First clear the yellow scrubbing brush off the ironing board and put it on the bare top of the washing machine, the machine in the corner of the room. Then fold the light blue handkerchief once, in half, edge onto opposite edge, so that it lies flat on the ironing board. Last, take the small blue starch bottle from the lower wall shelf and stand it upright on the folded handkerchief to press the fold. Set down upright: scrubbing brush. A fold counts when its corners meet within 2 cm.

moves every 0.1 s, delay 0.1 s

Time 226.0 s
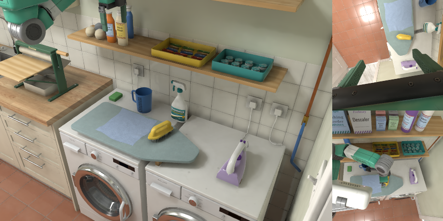C535 R451606550500600500552500586110e410574622

hold
R500502500
R500509500e500509500
R500518500e500518500
R500526500e500525500
R500529500e501527501
R500527500e500525501
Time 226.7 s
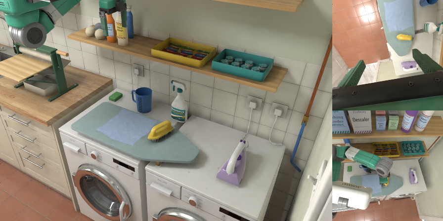C535 R451614550500600500552500586110e410583622

R500525500e500524501
R500522500e500522500
R500521500e500522500
R500519500e500521499
R500514500e499518498
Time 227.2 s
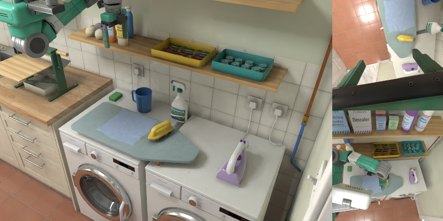C535 R451624550500600500552500586110e410592622

hold
hold
hold
hold
hold
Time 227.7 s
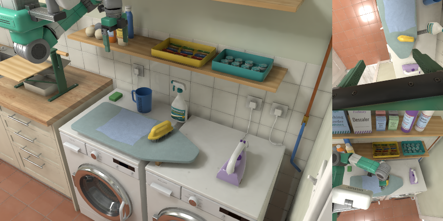C535 R451628550500600500552500586110e410596622

hold
B505500500
B518500500
B534500500
B548500499
B556500499
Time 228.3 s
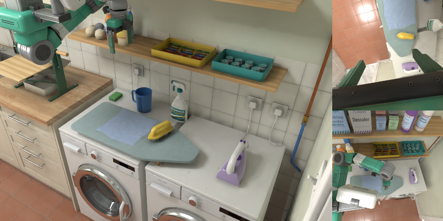C535 R458628545500600500552500586110e416596618

B559501500
B556501500
B548500500
B534500499
B518500500
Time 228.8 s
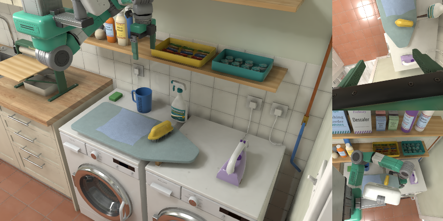C535 R484628530500600500552500585110e444596602

hold
hold
hold
hold
hold
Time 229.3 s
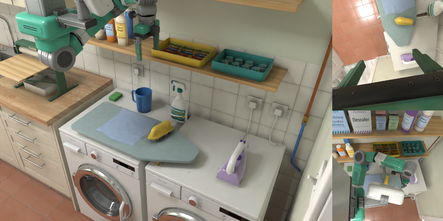C535 R485628530500600500552500585110e444596601

R500502501
R500510503500497500500
R501521507500492501500
R502536513500487501500
R503549518500483501500
R502558520500480501500e490522521
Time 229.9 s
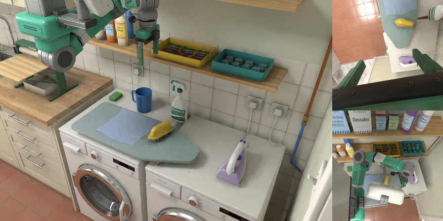C535 R485635532499600500544500590110e444600604

R503562521500478502500e489521520
R503564522500478502500
R503564523499478502500
R502564523499477501500
R503564523500477501500
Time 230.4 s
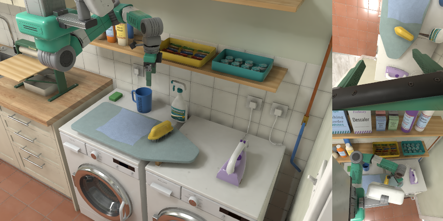C535 R487668544496600499506501600110e438615615

R503563522500478501500
R503563522500478501500
R503564522500478501500
R503564522500477502500
R503563522500478502500
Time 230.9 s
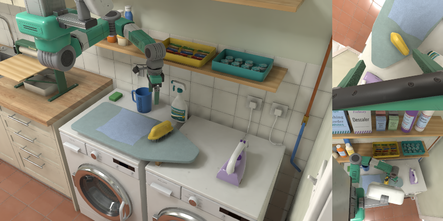C535 R488697553494600497472501596110e435626620

R503560521500479501500
R503553519500482500500
R502542515500485500500
R502527510501490500500
R501516506501494500500
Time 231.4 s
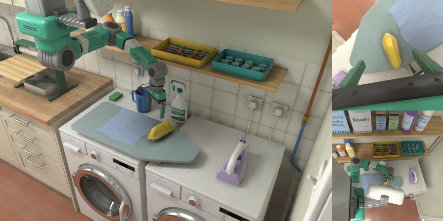C535 R489724563493600494442501581110e432641622

R501507502
R500502501500499500500
hold
hold
hold
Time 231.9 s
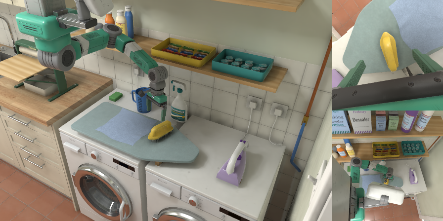C535 R489728564493600495437500578110e432643622

R502505501504500495497
R504511503509500490500
R506517505514500484495e503502498
R508520507517499480489
R508521507518499477500
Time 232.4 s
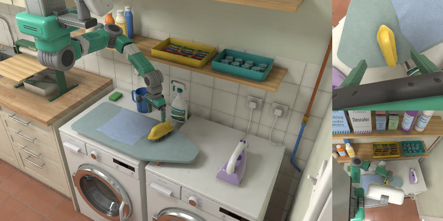C535 R491733566508599508437499578096e433643622

R509521506519499476494
R508521506518500477500
R508522505517500479491e512528487
R507523505513500484500e509528488
R506524504508499490494e506526489
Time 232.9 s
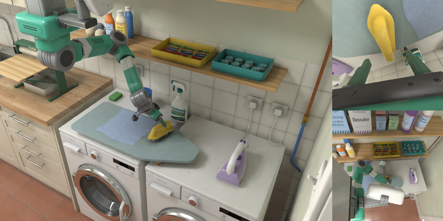C535 R495743569542584535436500577081e438651617

R504522505504499495500
R503519504
R502511502
hold
hold
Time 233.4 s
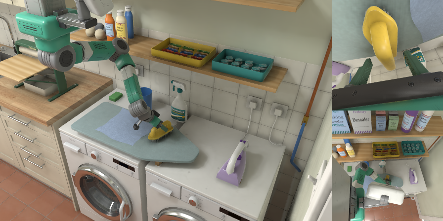C535 R497752570547579540436500577075e440659614

hold
R500500500500500500460
R500500500500500500460
R500500500500500500460
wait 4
R500500500500500500460
R500500500500500500465
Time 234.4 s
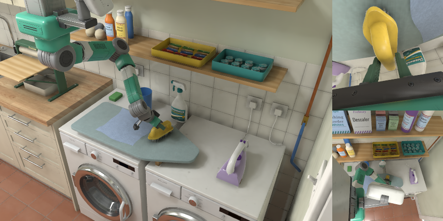C535 R497752570547579539436500577035e440659614

hold
hold
hold
R500496500
R500487500
R500481500
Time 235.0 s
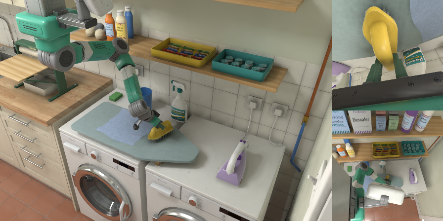C535 R497750570547579539436500577026e440658614

R500481500
R500487500
R500493500
hold
hold
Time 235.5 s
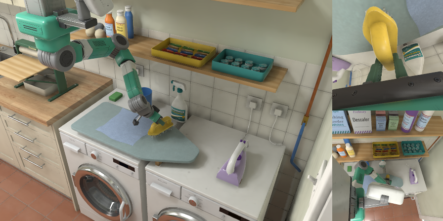C535 R497745570547579539436500577026e439654615

hold
R512499502500503500500
R526499505500506500500
R542499509500510500500e506492497
R551500510500512500500
R558499512500514499500
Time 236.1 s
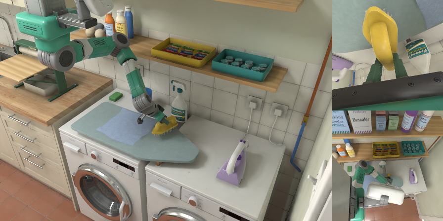C535 R505745572549579536441500581026e441652615

R561498512500515499500
R560498512500515500500
R560498512500515500500
R561499512500515500500
R560500512500515499500
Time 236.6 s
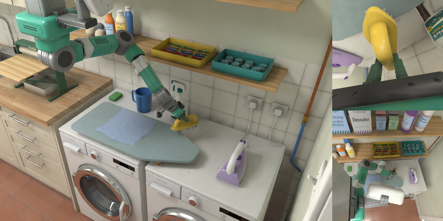C535 R534745578556579524462500592026e448647609

R556502511500514499500e520504477
R550506510500513499500e516515478
R535515507500509500500e512524480
R521524504500505500500e504531484
R509530502e500534487
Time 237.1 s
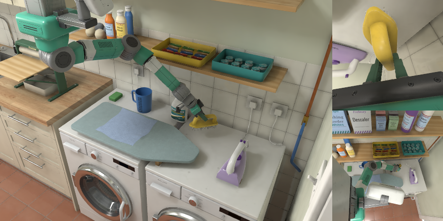C535 R559747583560579511483500599026e457651599

R503533501
R500533500
R499532500
R499528500
R499523500
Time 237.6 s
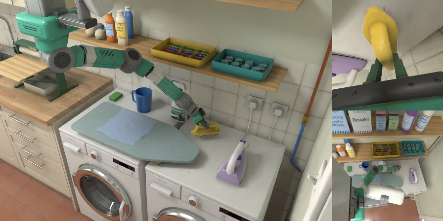C535 R562763583561579510484500599026e458665591

R500513500
R500505500
hold
hold
R500500500500500500536
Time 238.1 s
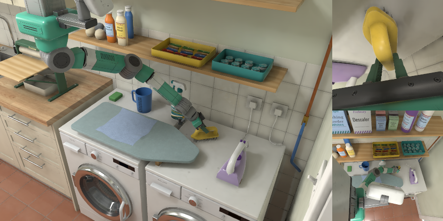C535 R561769583561579510484500599026e458670587

hold
hold
hold
R499498500
R497488499
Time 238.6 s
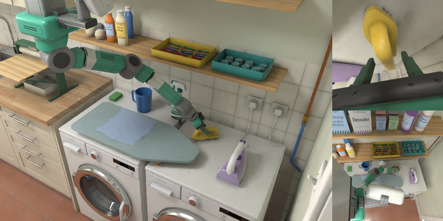C535 R561769583561579510484500599062e458670587

R494476499
R490462499
R486453498
R480449498498497500500
R472453498496492501500
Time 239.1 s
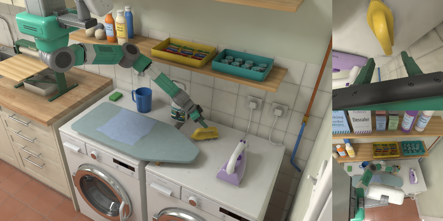C535 R557753582561579510484500599062e455659598

R458466498492483502500
R447479497489475502500
R440492497487469503500e465509528
R438499497486467503500
R438502497486466503500
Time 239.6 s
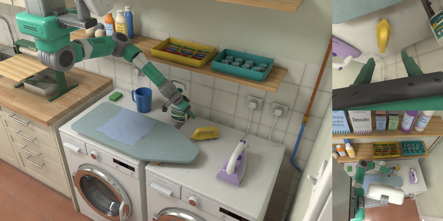C535 R534740581554582518450513586062e442651614

R438503497487466503500
R438503496486466503500
R437503495486466503500
R436503495486466503500e461525511
R436503494486466504497e459527508
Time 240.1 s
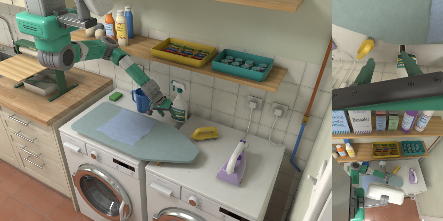C535 R504741579538589524413526541062e425660622

R437504495486466504500
R437503495486465504500
R437503494486466503500
R437503493486466503495e443525499
R437503493486466504500e439525495
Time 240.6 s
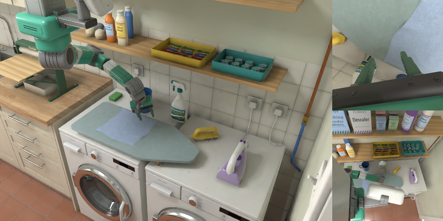C535 R471742577520596518406524476054e397674626

R438502492486466504497e436522491
R438502493486466504500e432516488
R438503492486466503500e428511484
R443502493487469503500e433501485
R450502493488473503497e444487491
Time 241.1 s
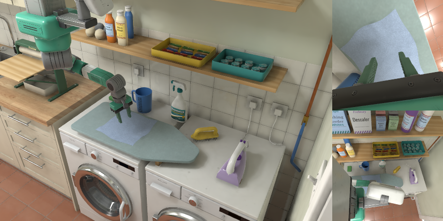C535 R445742574510599505430511430051e371681622

R464501495491480502500e463480498
R477501497494487502500e477482501
R489500498497493501500e490491500
hold
hold
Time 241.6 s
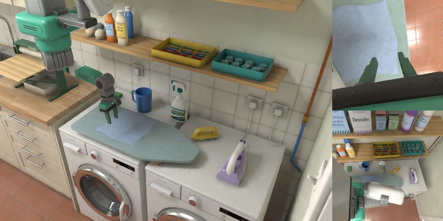C535 R431743572508600496450500413048e354674619

hold
R500512497e507498504
R500525494e513498507
R501538491e515508502
R501543489e511518495
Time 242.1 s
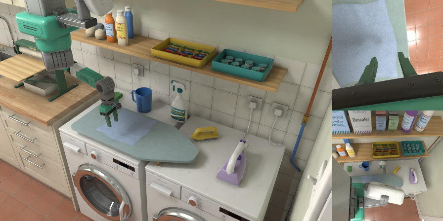C535 R431749571507600496450500413048e356674621

R501540490e507520491
R500533494
R500525497e509505500
R500519498e514498507
R500510500e511495507
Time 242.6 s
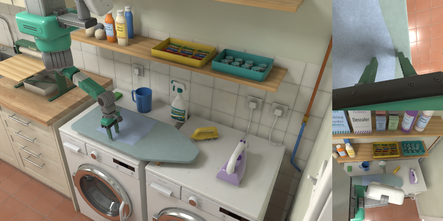C535 R432766567507600496450500413048e361681618

R500504501
hold
hold
hold
R501501502500500500491
R502501504
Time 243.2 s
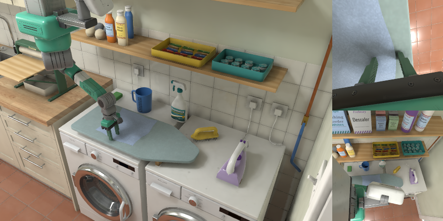C535 R432767567508600496450500413047e363679620

R503501505
R503501505500500500492
R503501505
R502501505500500500492
R503501506
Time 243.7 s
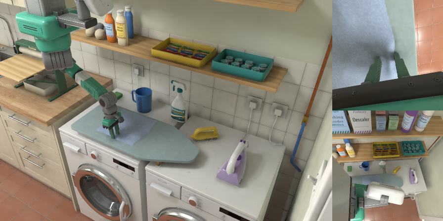C535 R433767569508600496450501413023e364679621

R503501505500500500492
R503501505
R502501503499500500494
hold
R500501501500500500497
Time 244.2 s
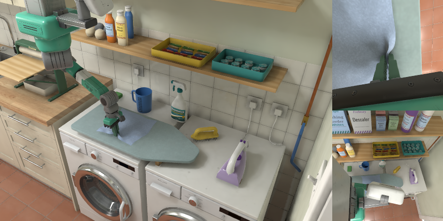C535 R434767572508600496450500413006e365678622

hold
hold
R500501500
R502499503500500500497
R506493511
R512487521e502488507
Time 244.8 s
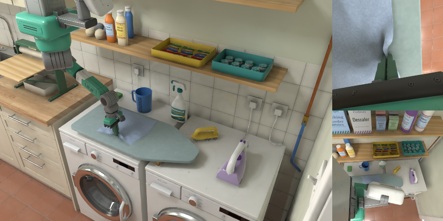C535 R435767572508600496450500413002e365677622

R517484530e504484509
R521486535e507483510
R523489539e509483510
R523493540e510486508
R523496540e511488507
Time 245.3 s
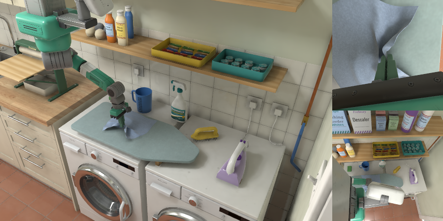C535 R443761586507600496450500413002e367670626

R523498540e513491506
R523500540e514492506
R523502540e515494505
R523506539e516498503
R521508535e516502501
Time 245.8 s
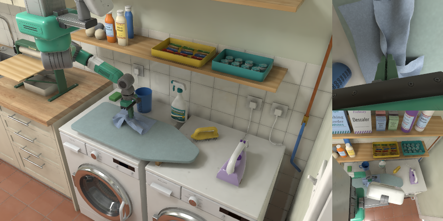C535 R455761607507600496450500413002e376665629

R515510527
R510508517
R504505509
R502501503500500500516
hold
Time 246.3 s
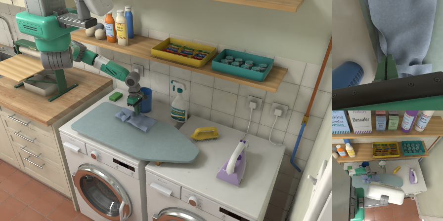C535 R461764617508600496450500413002e380667629

hold
R499500500
R499496500
R499485501
R499475501500498500500
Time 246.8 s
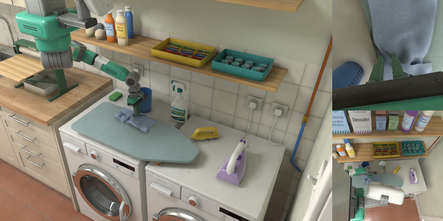C535 R461763617507600495450500413018e379665630

R498474499500491500500
R497479496500484499500
R497486495500479499500
R497491495500476499497e488508496
R497494493500470499500e489514494
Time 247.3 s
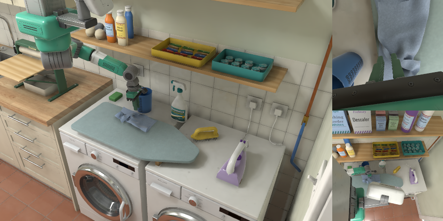C535 R460753617509600497466501406018e375662630

R496496492500466499500e488517492
R497497492501464499500e490519491
R496498492501463499500
R496499491500462499500
R496499492500462499500
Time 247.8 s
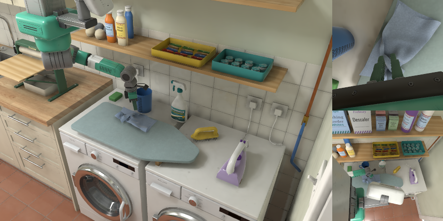C535 R458751613511599504521501402015e370670627

R496499491500463499497
R496499492501464499500e494525486
R495499492501466499500
R497500493501471499500
R497500495500479499500
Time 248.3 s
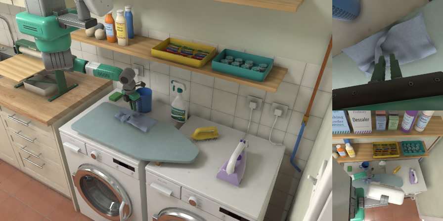C535 R456750609508599510574501433012e367681620

R499500497500487499500
hold
hold
hold
R499504498499506503503
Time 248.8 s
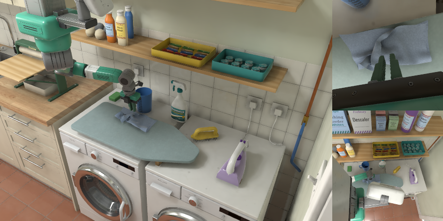C535 R455750608507599512587500450012e367685618

R499508497499513506500
R499513496499520509494
R498516495498523511500e520492509
R497519495498521510500
R498520496498516507500
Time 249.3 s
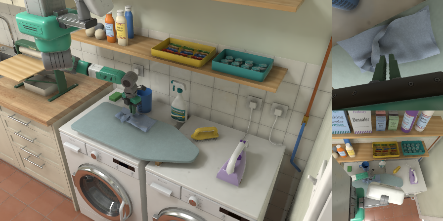C535 R455756606498600509570508429008e374682621

R499521498499510504500
R500521499500505502500
R500519500
R499516500
R500510500
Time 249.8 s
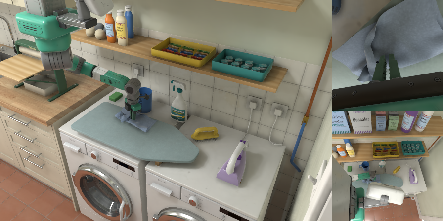C535 R454766605493599509560511420008e378683621

R500504500499500500517
R498501503498500498500
R495501506496500496525
R493502508496500496500
R493502508496500498517
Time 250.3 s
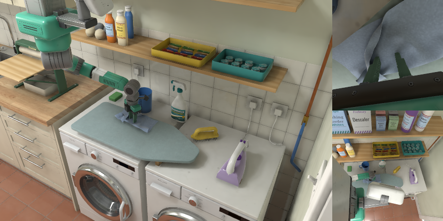C535 R453767607497600506560506420042e374683621

R493501509498500499500
R493501509499500499517
R492501510e490500498
R492501509499500500516e491500498
R493501509
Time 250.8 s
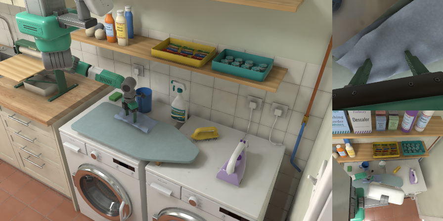C535 R450767611499600502560502420086e369682620

R493501509500500500517
R493500509
R493501508
R495501506
R498499503
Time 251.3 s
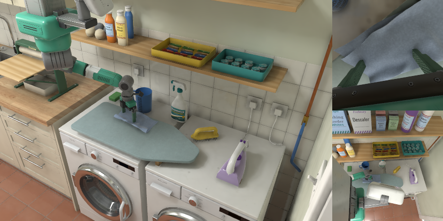C535 R447767615499600501560502420110e366680621

R499489501
R500479500
R500474500500500500500
R501477500
R500486500
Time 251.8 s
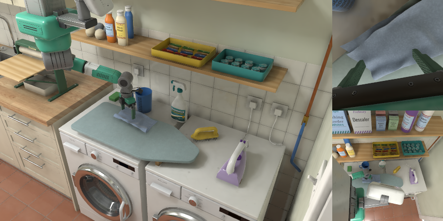C535 R447761615499600502560502420110e365677622

hold
hold
hold
R498501501500507500492
R495501503500516500476e497493503
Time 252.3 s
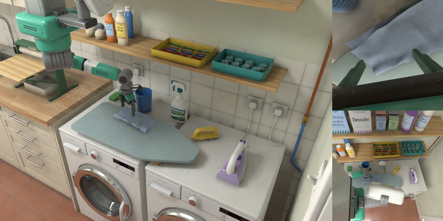C535 R446757615499600501559502420110e364675623

R491501505500526500500e495487505
R489501505500531500483e494482506
R488502506499535500500e495479507
R488502507499535500484e496479507
R487502507500536500500e496479507
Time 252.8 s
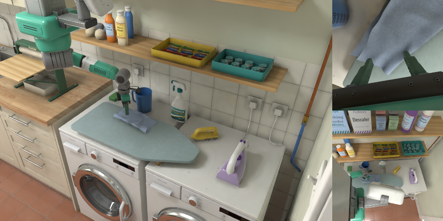C535 R443758617500600501522501402070e362668625

R488502506500536500484e497478507
R489504505500533500500e499483505
R491507505499529500500
R492512504499522500500
R495515503500515500500
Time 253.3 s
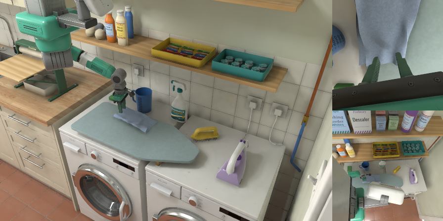C535 R437760620500600501466501406037e361659628

R497518501500508500500
R499518500
R499512500
R500505500500500500506
R501501501
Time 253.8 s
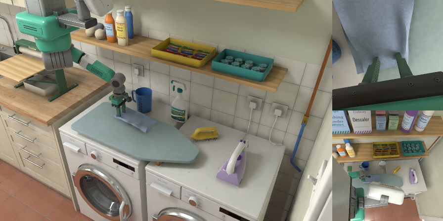C535 R435767621500600501453501412037e363661628

R501501502500500500507
R502501503
R502501503500500500506
R502501504
R502501503500500500506
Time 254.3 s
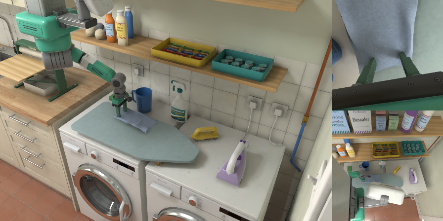C535 R436767622500600500453500412055e364661628

R502501504
R502501503500500500506
R502501503
R502501503500500500506
R502501504
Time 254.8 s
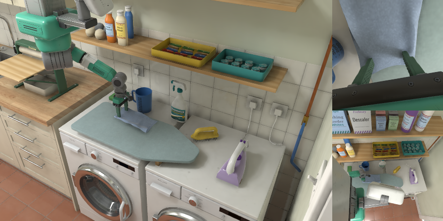C535 R437767624500600500452500412066e365661629

R501501503
hold
hold
hold
R501501502
R502501504
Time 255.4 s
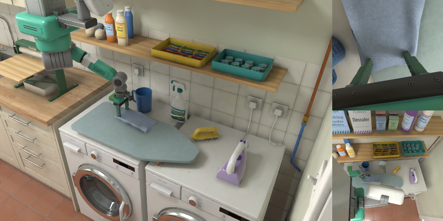C535 R437767625500600500452500412072e365661629

R503501505
R502501505e500504499
hold
hold
hold
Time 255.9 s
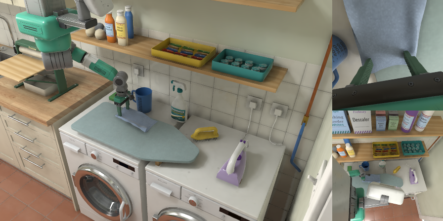C535 R438767626500600500452500412072e366662629

R497501494
R493501487
R490501481
R489501480
R490501481
R491501484500499500500
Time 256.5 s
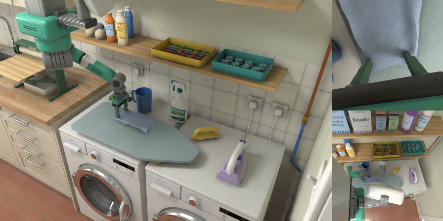C535 R435767621500600500452500412072e363661628

R495501490
R498500495
R499493497
R498485496500500500490
R494480491500500500490e489490499
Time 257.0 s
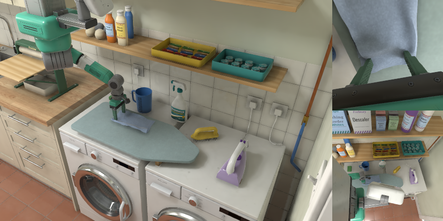C535 R433767617500600500453500412072e361661628

R489482485500500500468
R488487483
R491492487
R496496493
R498499497
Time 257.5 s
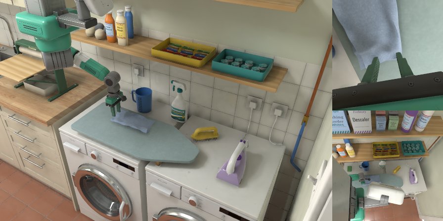C535 R429759611500600501453501412039e356657627

hold
R500500500
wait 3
R492503493500499500500
R486506487
R485513488500499500500
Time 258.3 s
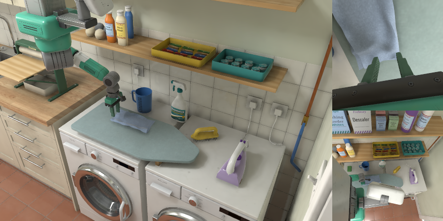C535 R427759608500600500453500412039e354657626

R492517494500499500500
R498516501
R502511505
R504505509e503504500
R505503509e503502501
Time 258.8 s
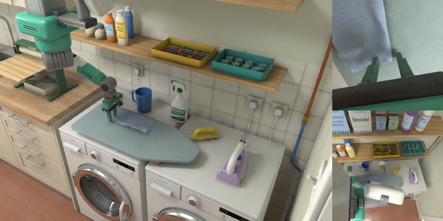C535 R424765607500600500454500411039e353660625

R505502509e504502501
R505503509
R504503508
R503504507
R502503504500500500497
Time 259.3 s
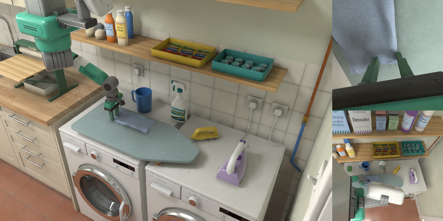C535 R427767612500600500454500411039e356661626

R501501502500500500505
R501501502
R501501503500500500510
R502501503
R502501503500500500507
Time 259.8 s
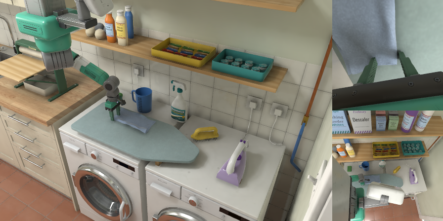C535 R427767613500600500454500411051e356661626

R502501503
R502501504500500500507
R502501504
R502501504500500500507
R502501504
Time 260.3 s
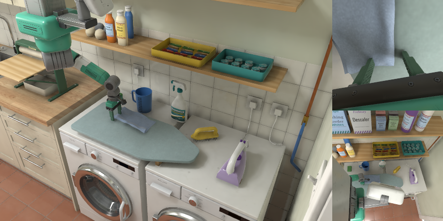C535 R428767615500600501454501411065e357661626

R502500505500500500507
R502500505
R502501504
hold
R501498501
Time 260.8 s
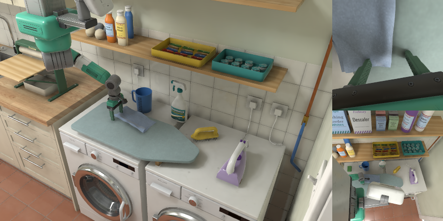C535 R429768617500600501454501411078e358661627

R500488500499499500500
R502477499499496500503e494489501
R506474498500489499500e491493499
R512479495501480498507e493505496
R517484493501471497500
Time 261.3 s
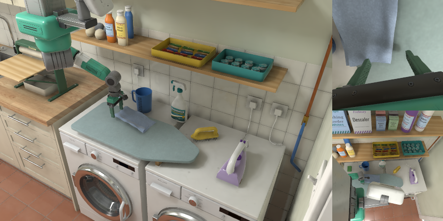C535 R430761617501600500460501408081e356658627

R519487492501466497505
R520488493501463496500
R521489492501462496506
R521490492501462496500e504529490
R522490492501462496505e507531489
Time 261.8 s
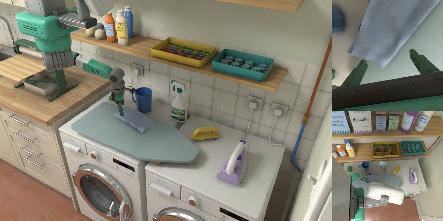C535 R440753613505600504521503402098e356669623

R521490492501462496500e509530489
R521490493501462496505e512528489
R519491493501464497500e514527489
R518491493501467497500e515525490
R513493495501476498500e512519492
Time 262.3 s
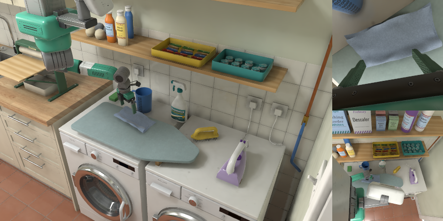C535 R449749609507599509571501430108e360681618

R508496497501484498500
R504498499
R501499500500497500500
hold
R500500500500500500500
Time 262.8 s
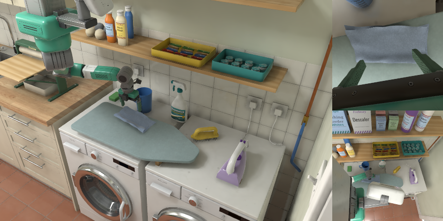C535 R453747608507599512587500450108e364686616

hold
R499501501500504500495
R496503502500511501500
R492505505500520502487
R489506507500527503500
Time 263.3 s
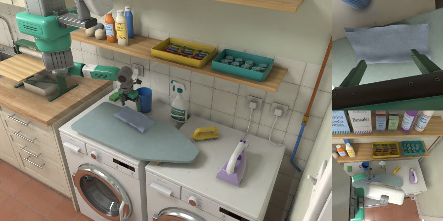C535 R452748609507599511579501439090e363683618

R487507508499532503487
R486508509499535503500e490476510
R486508509499535503487e491477509
R486508508499535503500e494477509
R486507509499535503487e496475510
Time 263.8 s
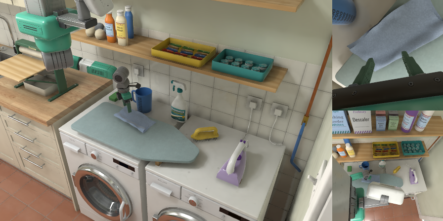C535 R446751612507600507539503408064e359674622

R485508509499536503500e498474510
R485508509499536504487e500476509
R486507509499536504500
R486508509499535503486
R486508509499534503500
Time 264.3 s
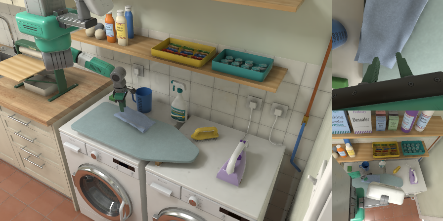C535 R439755617503600502480502402028e358662626

R487511508499531503494
R490513506500525503500
R493517504500517502500e504502501
R496519502
R500518502500503500500
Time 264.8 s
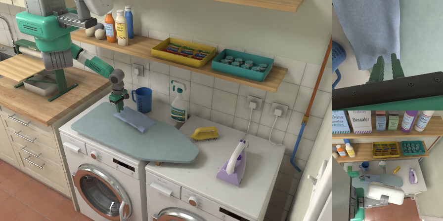C535 R434761620500600500442500419017e361656629

R502514503
R504509505
R505504506
R506501508
R506500508
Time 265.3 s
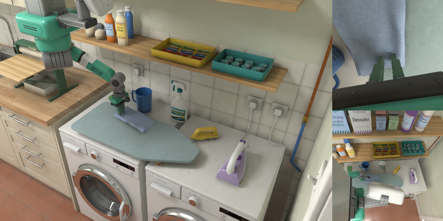C535 R435766622500600500441500420017e363660629

R504500506
R502500503
hold
hold
R500502500
R501504501
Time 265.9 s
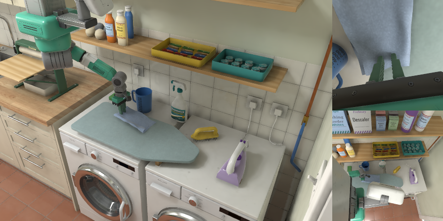C535 R437766624500600500441500419017e365659629

R501504501
R500502500500499500500
R496501495500497500500
R493501489500495500500
R491501484500494500500
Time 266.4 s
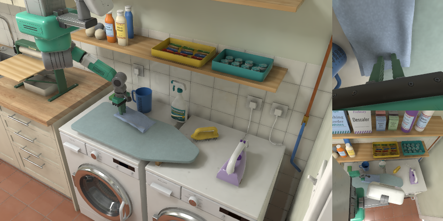C535 R436767623500600501443500418017e365660629

R491501483499493500500
R490501484499493500500e487507494
R490501485500493500500
R491501485500494500500
R493501487500494500500
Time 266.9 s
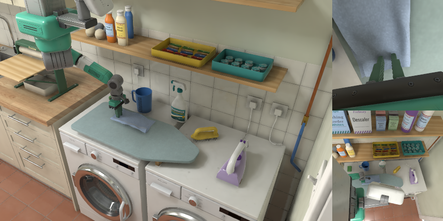C535 R432767616500600500452500412017e360662627

R495501491
R498499496
R500489499500499500500
R501478499500497500510
R505474499500489499500
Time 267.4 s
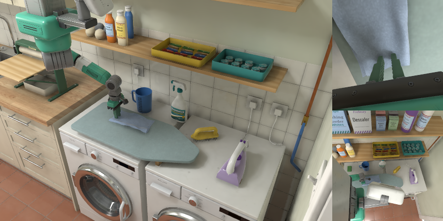C535 R430765613500600500457500410017e357663626

R510477497500481498522e492503496
R516482495500472497500e494515493
R518485494501466497516e496522491
R520488494501463496500
R520489494501462496515
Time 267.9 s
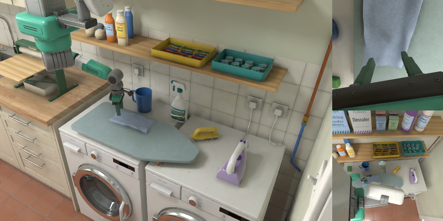C535 R436755611503600502496502400061e355665624

R519489494501462496500
R519488494502462497516e507528489
R519488494502462497500
R519489494501463496513
R518489495501464496500
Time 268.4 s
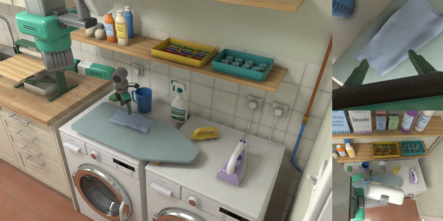C535 R446749608507599508557503418102e357677619

R516490495501467497504e514525489
R513492496501475498500
R509496497501484498500e510507499
R504498499501493499500e505498503
Re502497503
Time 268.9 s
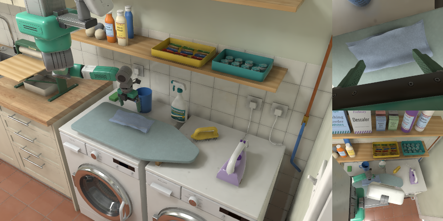C535 R452745607507599512586500450110e363686616

hold
hold
hold
R503489500502499499500
R507477500504498498493e508489510
R512460500507497497500e516475521
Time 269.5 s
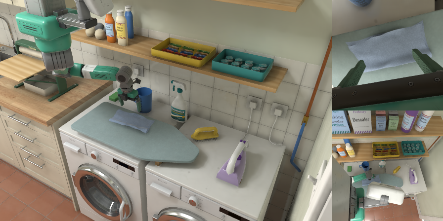C535 R453744606507599513587500450110e363686616

R516449500510496496495e524463528
R519439499512495495500e532451532
R520436498512495494495e538441531
R521433499512495494500e541431529
R521432499512496494494e544420522
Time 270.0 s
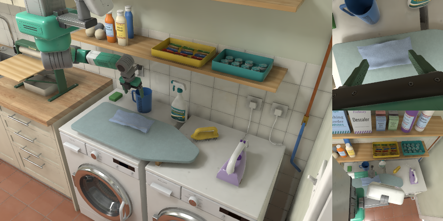C535 R461716606514594532590501457092e380660631

R520432499513496495500e543416514
R519433499513495495494
R518432501513495494500e533408494
R517432504514495494500e525410488
R513430511516495494500e516425484
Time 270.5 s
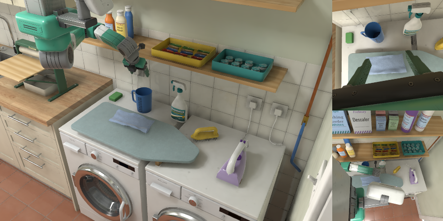C535 R469686605519584550593501464081e395629634

R510432515516495494500e506454486
R504435526517494495500e495460488
R500439537517492495497
R496451548515489496500
R494462555513487498500e483489497
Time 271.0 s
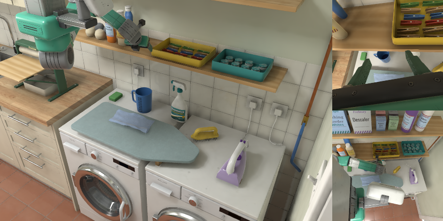C535 R474654615520566573596500473077e397602628

R493475559509485499500e486499500
R492483561507484500495
R492488563505483500500
R492491562504484500500
R492493558503485500500
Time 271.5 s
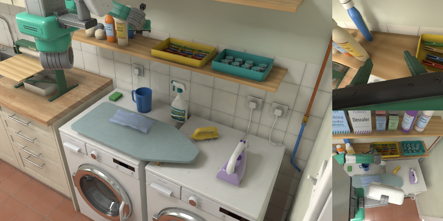C535 R471641642502554584600501497073e391598627

R492494552503486500497
R494496539503489500500
R496498526502493500500
R498500514
hold
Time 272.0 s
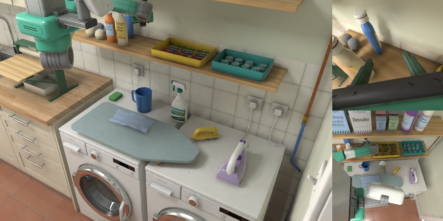C535 R468638663485550585598500518070e392599627

R499501502
hold
hold
hold
R499502508499493500500
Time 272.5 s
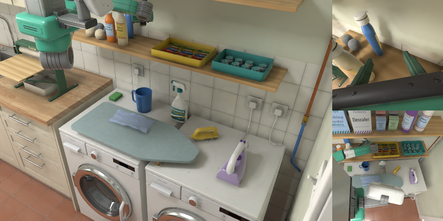C535 R468638665484550585598500519070e392599627

R499503516498486499500
R499503522498481499500
R498504523498480499500
R495504524498480499500
R491504524498482499500
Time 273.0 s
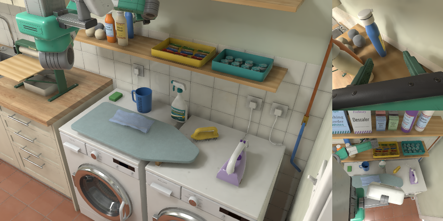C535 R467639674464553577590500543070e403604627

R485504524498483499500
R480504525499484499500
R479504523499487499500
R480503520500491500500
R482503517500494500500
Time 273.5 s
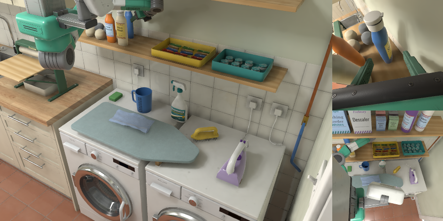C535 R460641684447556564577500564070e407607628

R483502516
R483502515500498500500
R483502514
R484502513500499500500
R486501512
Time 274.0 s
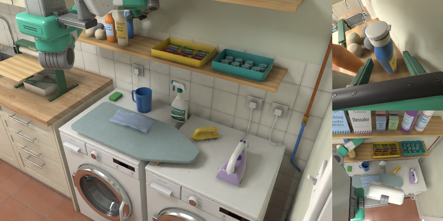C535 R451642692443556560573500569070e403608629

R491501508
R496500503
hold
hold
hold
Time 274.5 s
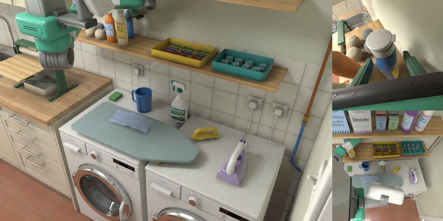C535 R447642695443556560572500569070e400608629

R499500501500500500492
R498500502
R498500502500500500492
hold
R500500500500500500492
hold
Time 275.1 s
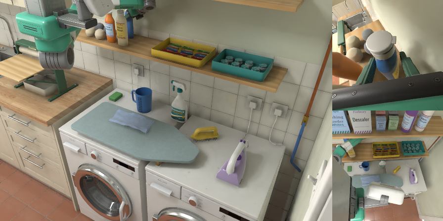C535 R447642696443556560572500569054e400608629

R500500500500500500492
hold
R500500500500500500492
hold
R500500500500500500492
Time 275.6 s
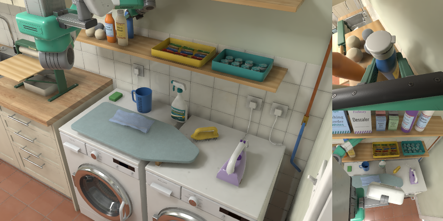C535 R447642696443556560572500569041e400608629

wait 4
R501499500
R502495498
R504491496
R503491496
R502494498
hold
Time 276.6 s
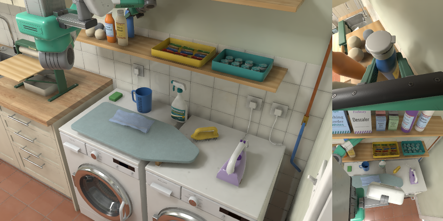C535 R448640695443556560572500569041e400607629

hold
hold
R509499494501500500500
R518498488
R525498482
R525497482500501500500
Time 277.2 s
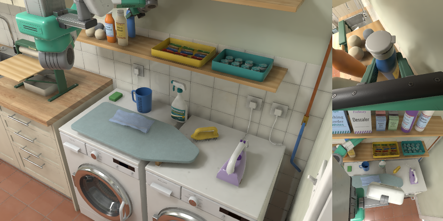C535 R451640692443556560573500569041e403607628

R525497480500504500500
R525497478500507500500
R525498473500512500500
R526498469500517500500
R522498465500520500500
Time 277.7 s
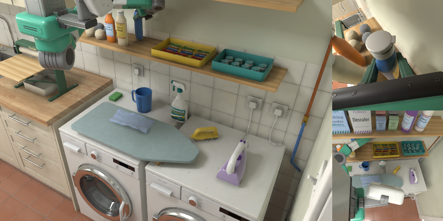C535 R465639680451556567580500560041e408604626

R518499463500521500500
R511499461500522501500
R505498459500522501500
R499498458499520500500
R496499458499519500500
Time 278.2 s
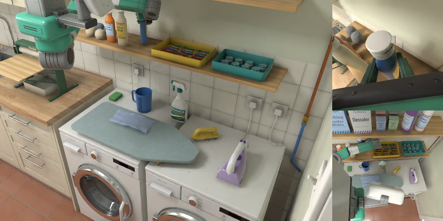C535 R471638661477555580596500527041e397599626

R494499457500517500500e477498502
R495499455500516501500e483502503
R497499450500514500500
R498499446500513500500
R499500442500511500500
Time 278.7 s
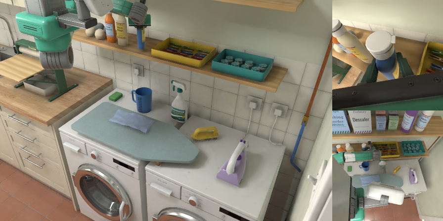C535 R469637642498556583600500502041e391599627

R499503443500510501500
R500517449500508501500
R501532459500506500500
R502546474e527507499
R502554485e526510500
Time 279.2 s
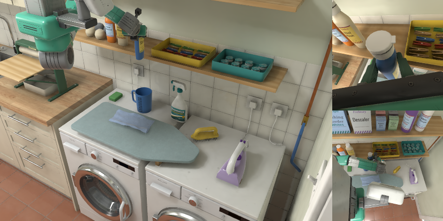C535 R469643616512555583599500486041e399599626

R502558492499499501500e527516501
R501558493e529514498
R499557493499499500500e528514497
R495557494e525525500
R492557494499499500500e525525499
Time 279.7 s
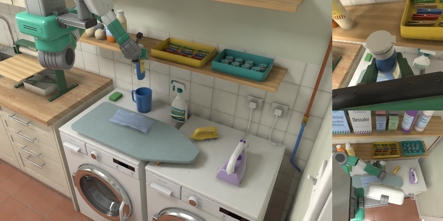C535 R469671612511555583599500486041e413605625

R489556495e525522496
R486555496500499500500e522526498
R482555497e515537502
R480554497500499501500e512539503
R479553497499499501500
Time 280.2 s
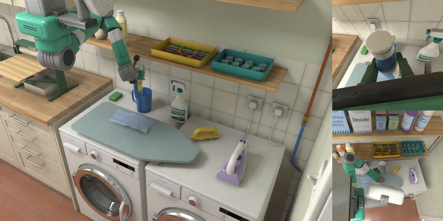C535 R464699610510555583599499488041e423619625

R481550497
R484545498
R490536498
R493527499500499500500e497528501
R496521500e496523501
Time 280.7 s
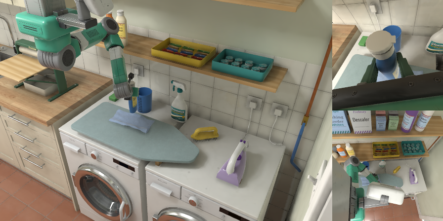C535 R455722609509556582599500489041e427637625

R497521500
R500521500
R500521499
R500519500
R500517499
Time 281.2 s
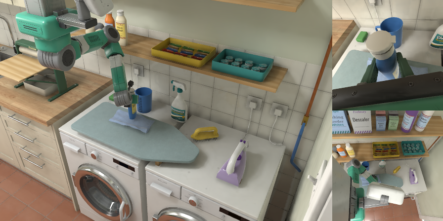C535 R454733609509556583599500489041e427647625

R500510500
hold
hold
R500501500500500500535
hold
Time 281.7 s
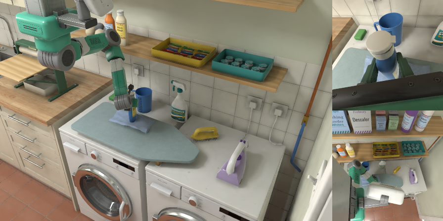C535 R454738609509556583599500489041e428650624

hold
hold
R500499499499500500500
R499499490497501500500
R499500479494501501500
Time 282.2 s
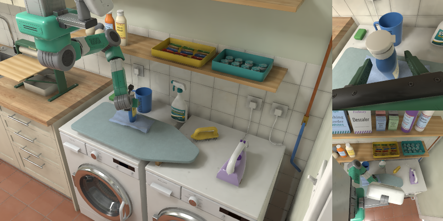C535 R454738608509556582599500489076e428650624

R499500465490502501500
R500499458487502502516
R503497454485502502500
R507496455484502503522
R510495458484503502500
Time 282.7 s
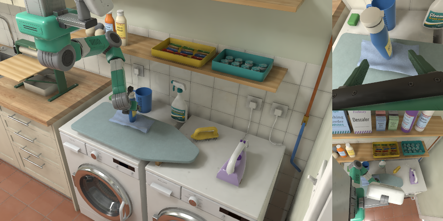C535 R455737590509571570599500486101e429653622

R510495461484503502505
R508496470487502502500
R506497479491501501500
R503499489495501501500
hold
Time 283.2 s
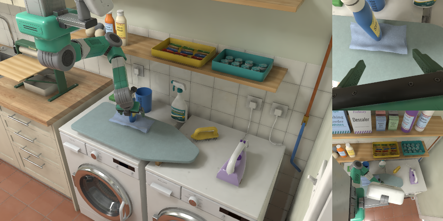C535 R458735575509584553599500483110e430654622

hold
hold
hold
hold
hold
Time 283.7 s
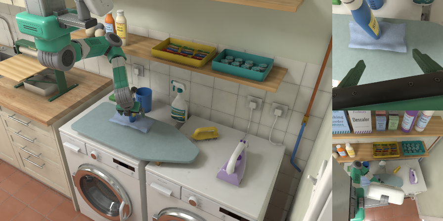C535 R459735574509585552598500482110e430654622

hold
hold
hold
hold
hold
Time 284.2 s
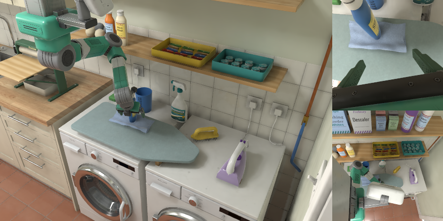C535 R459735575509585552598500482110e430654622

done
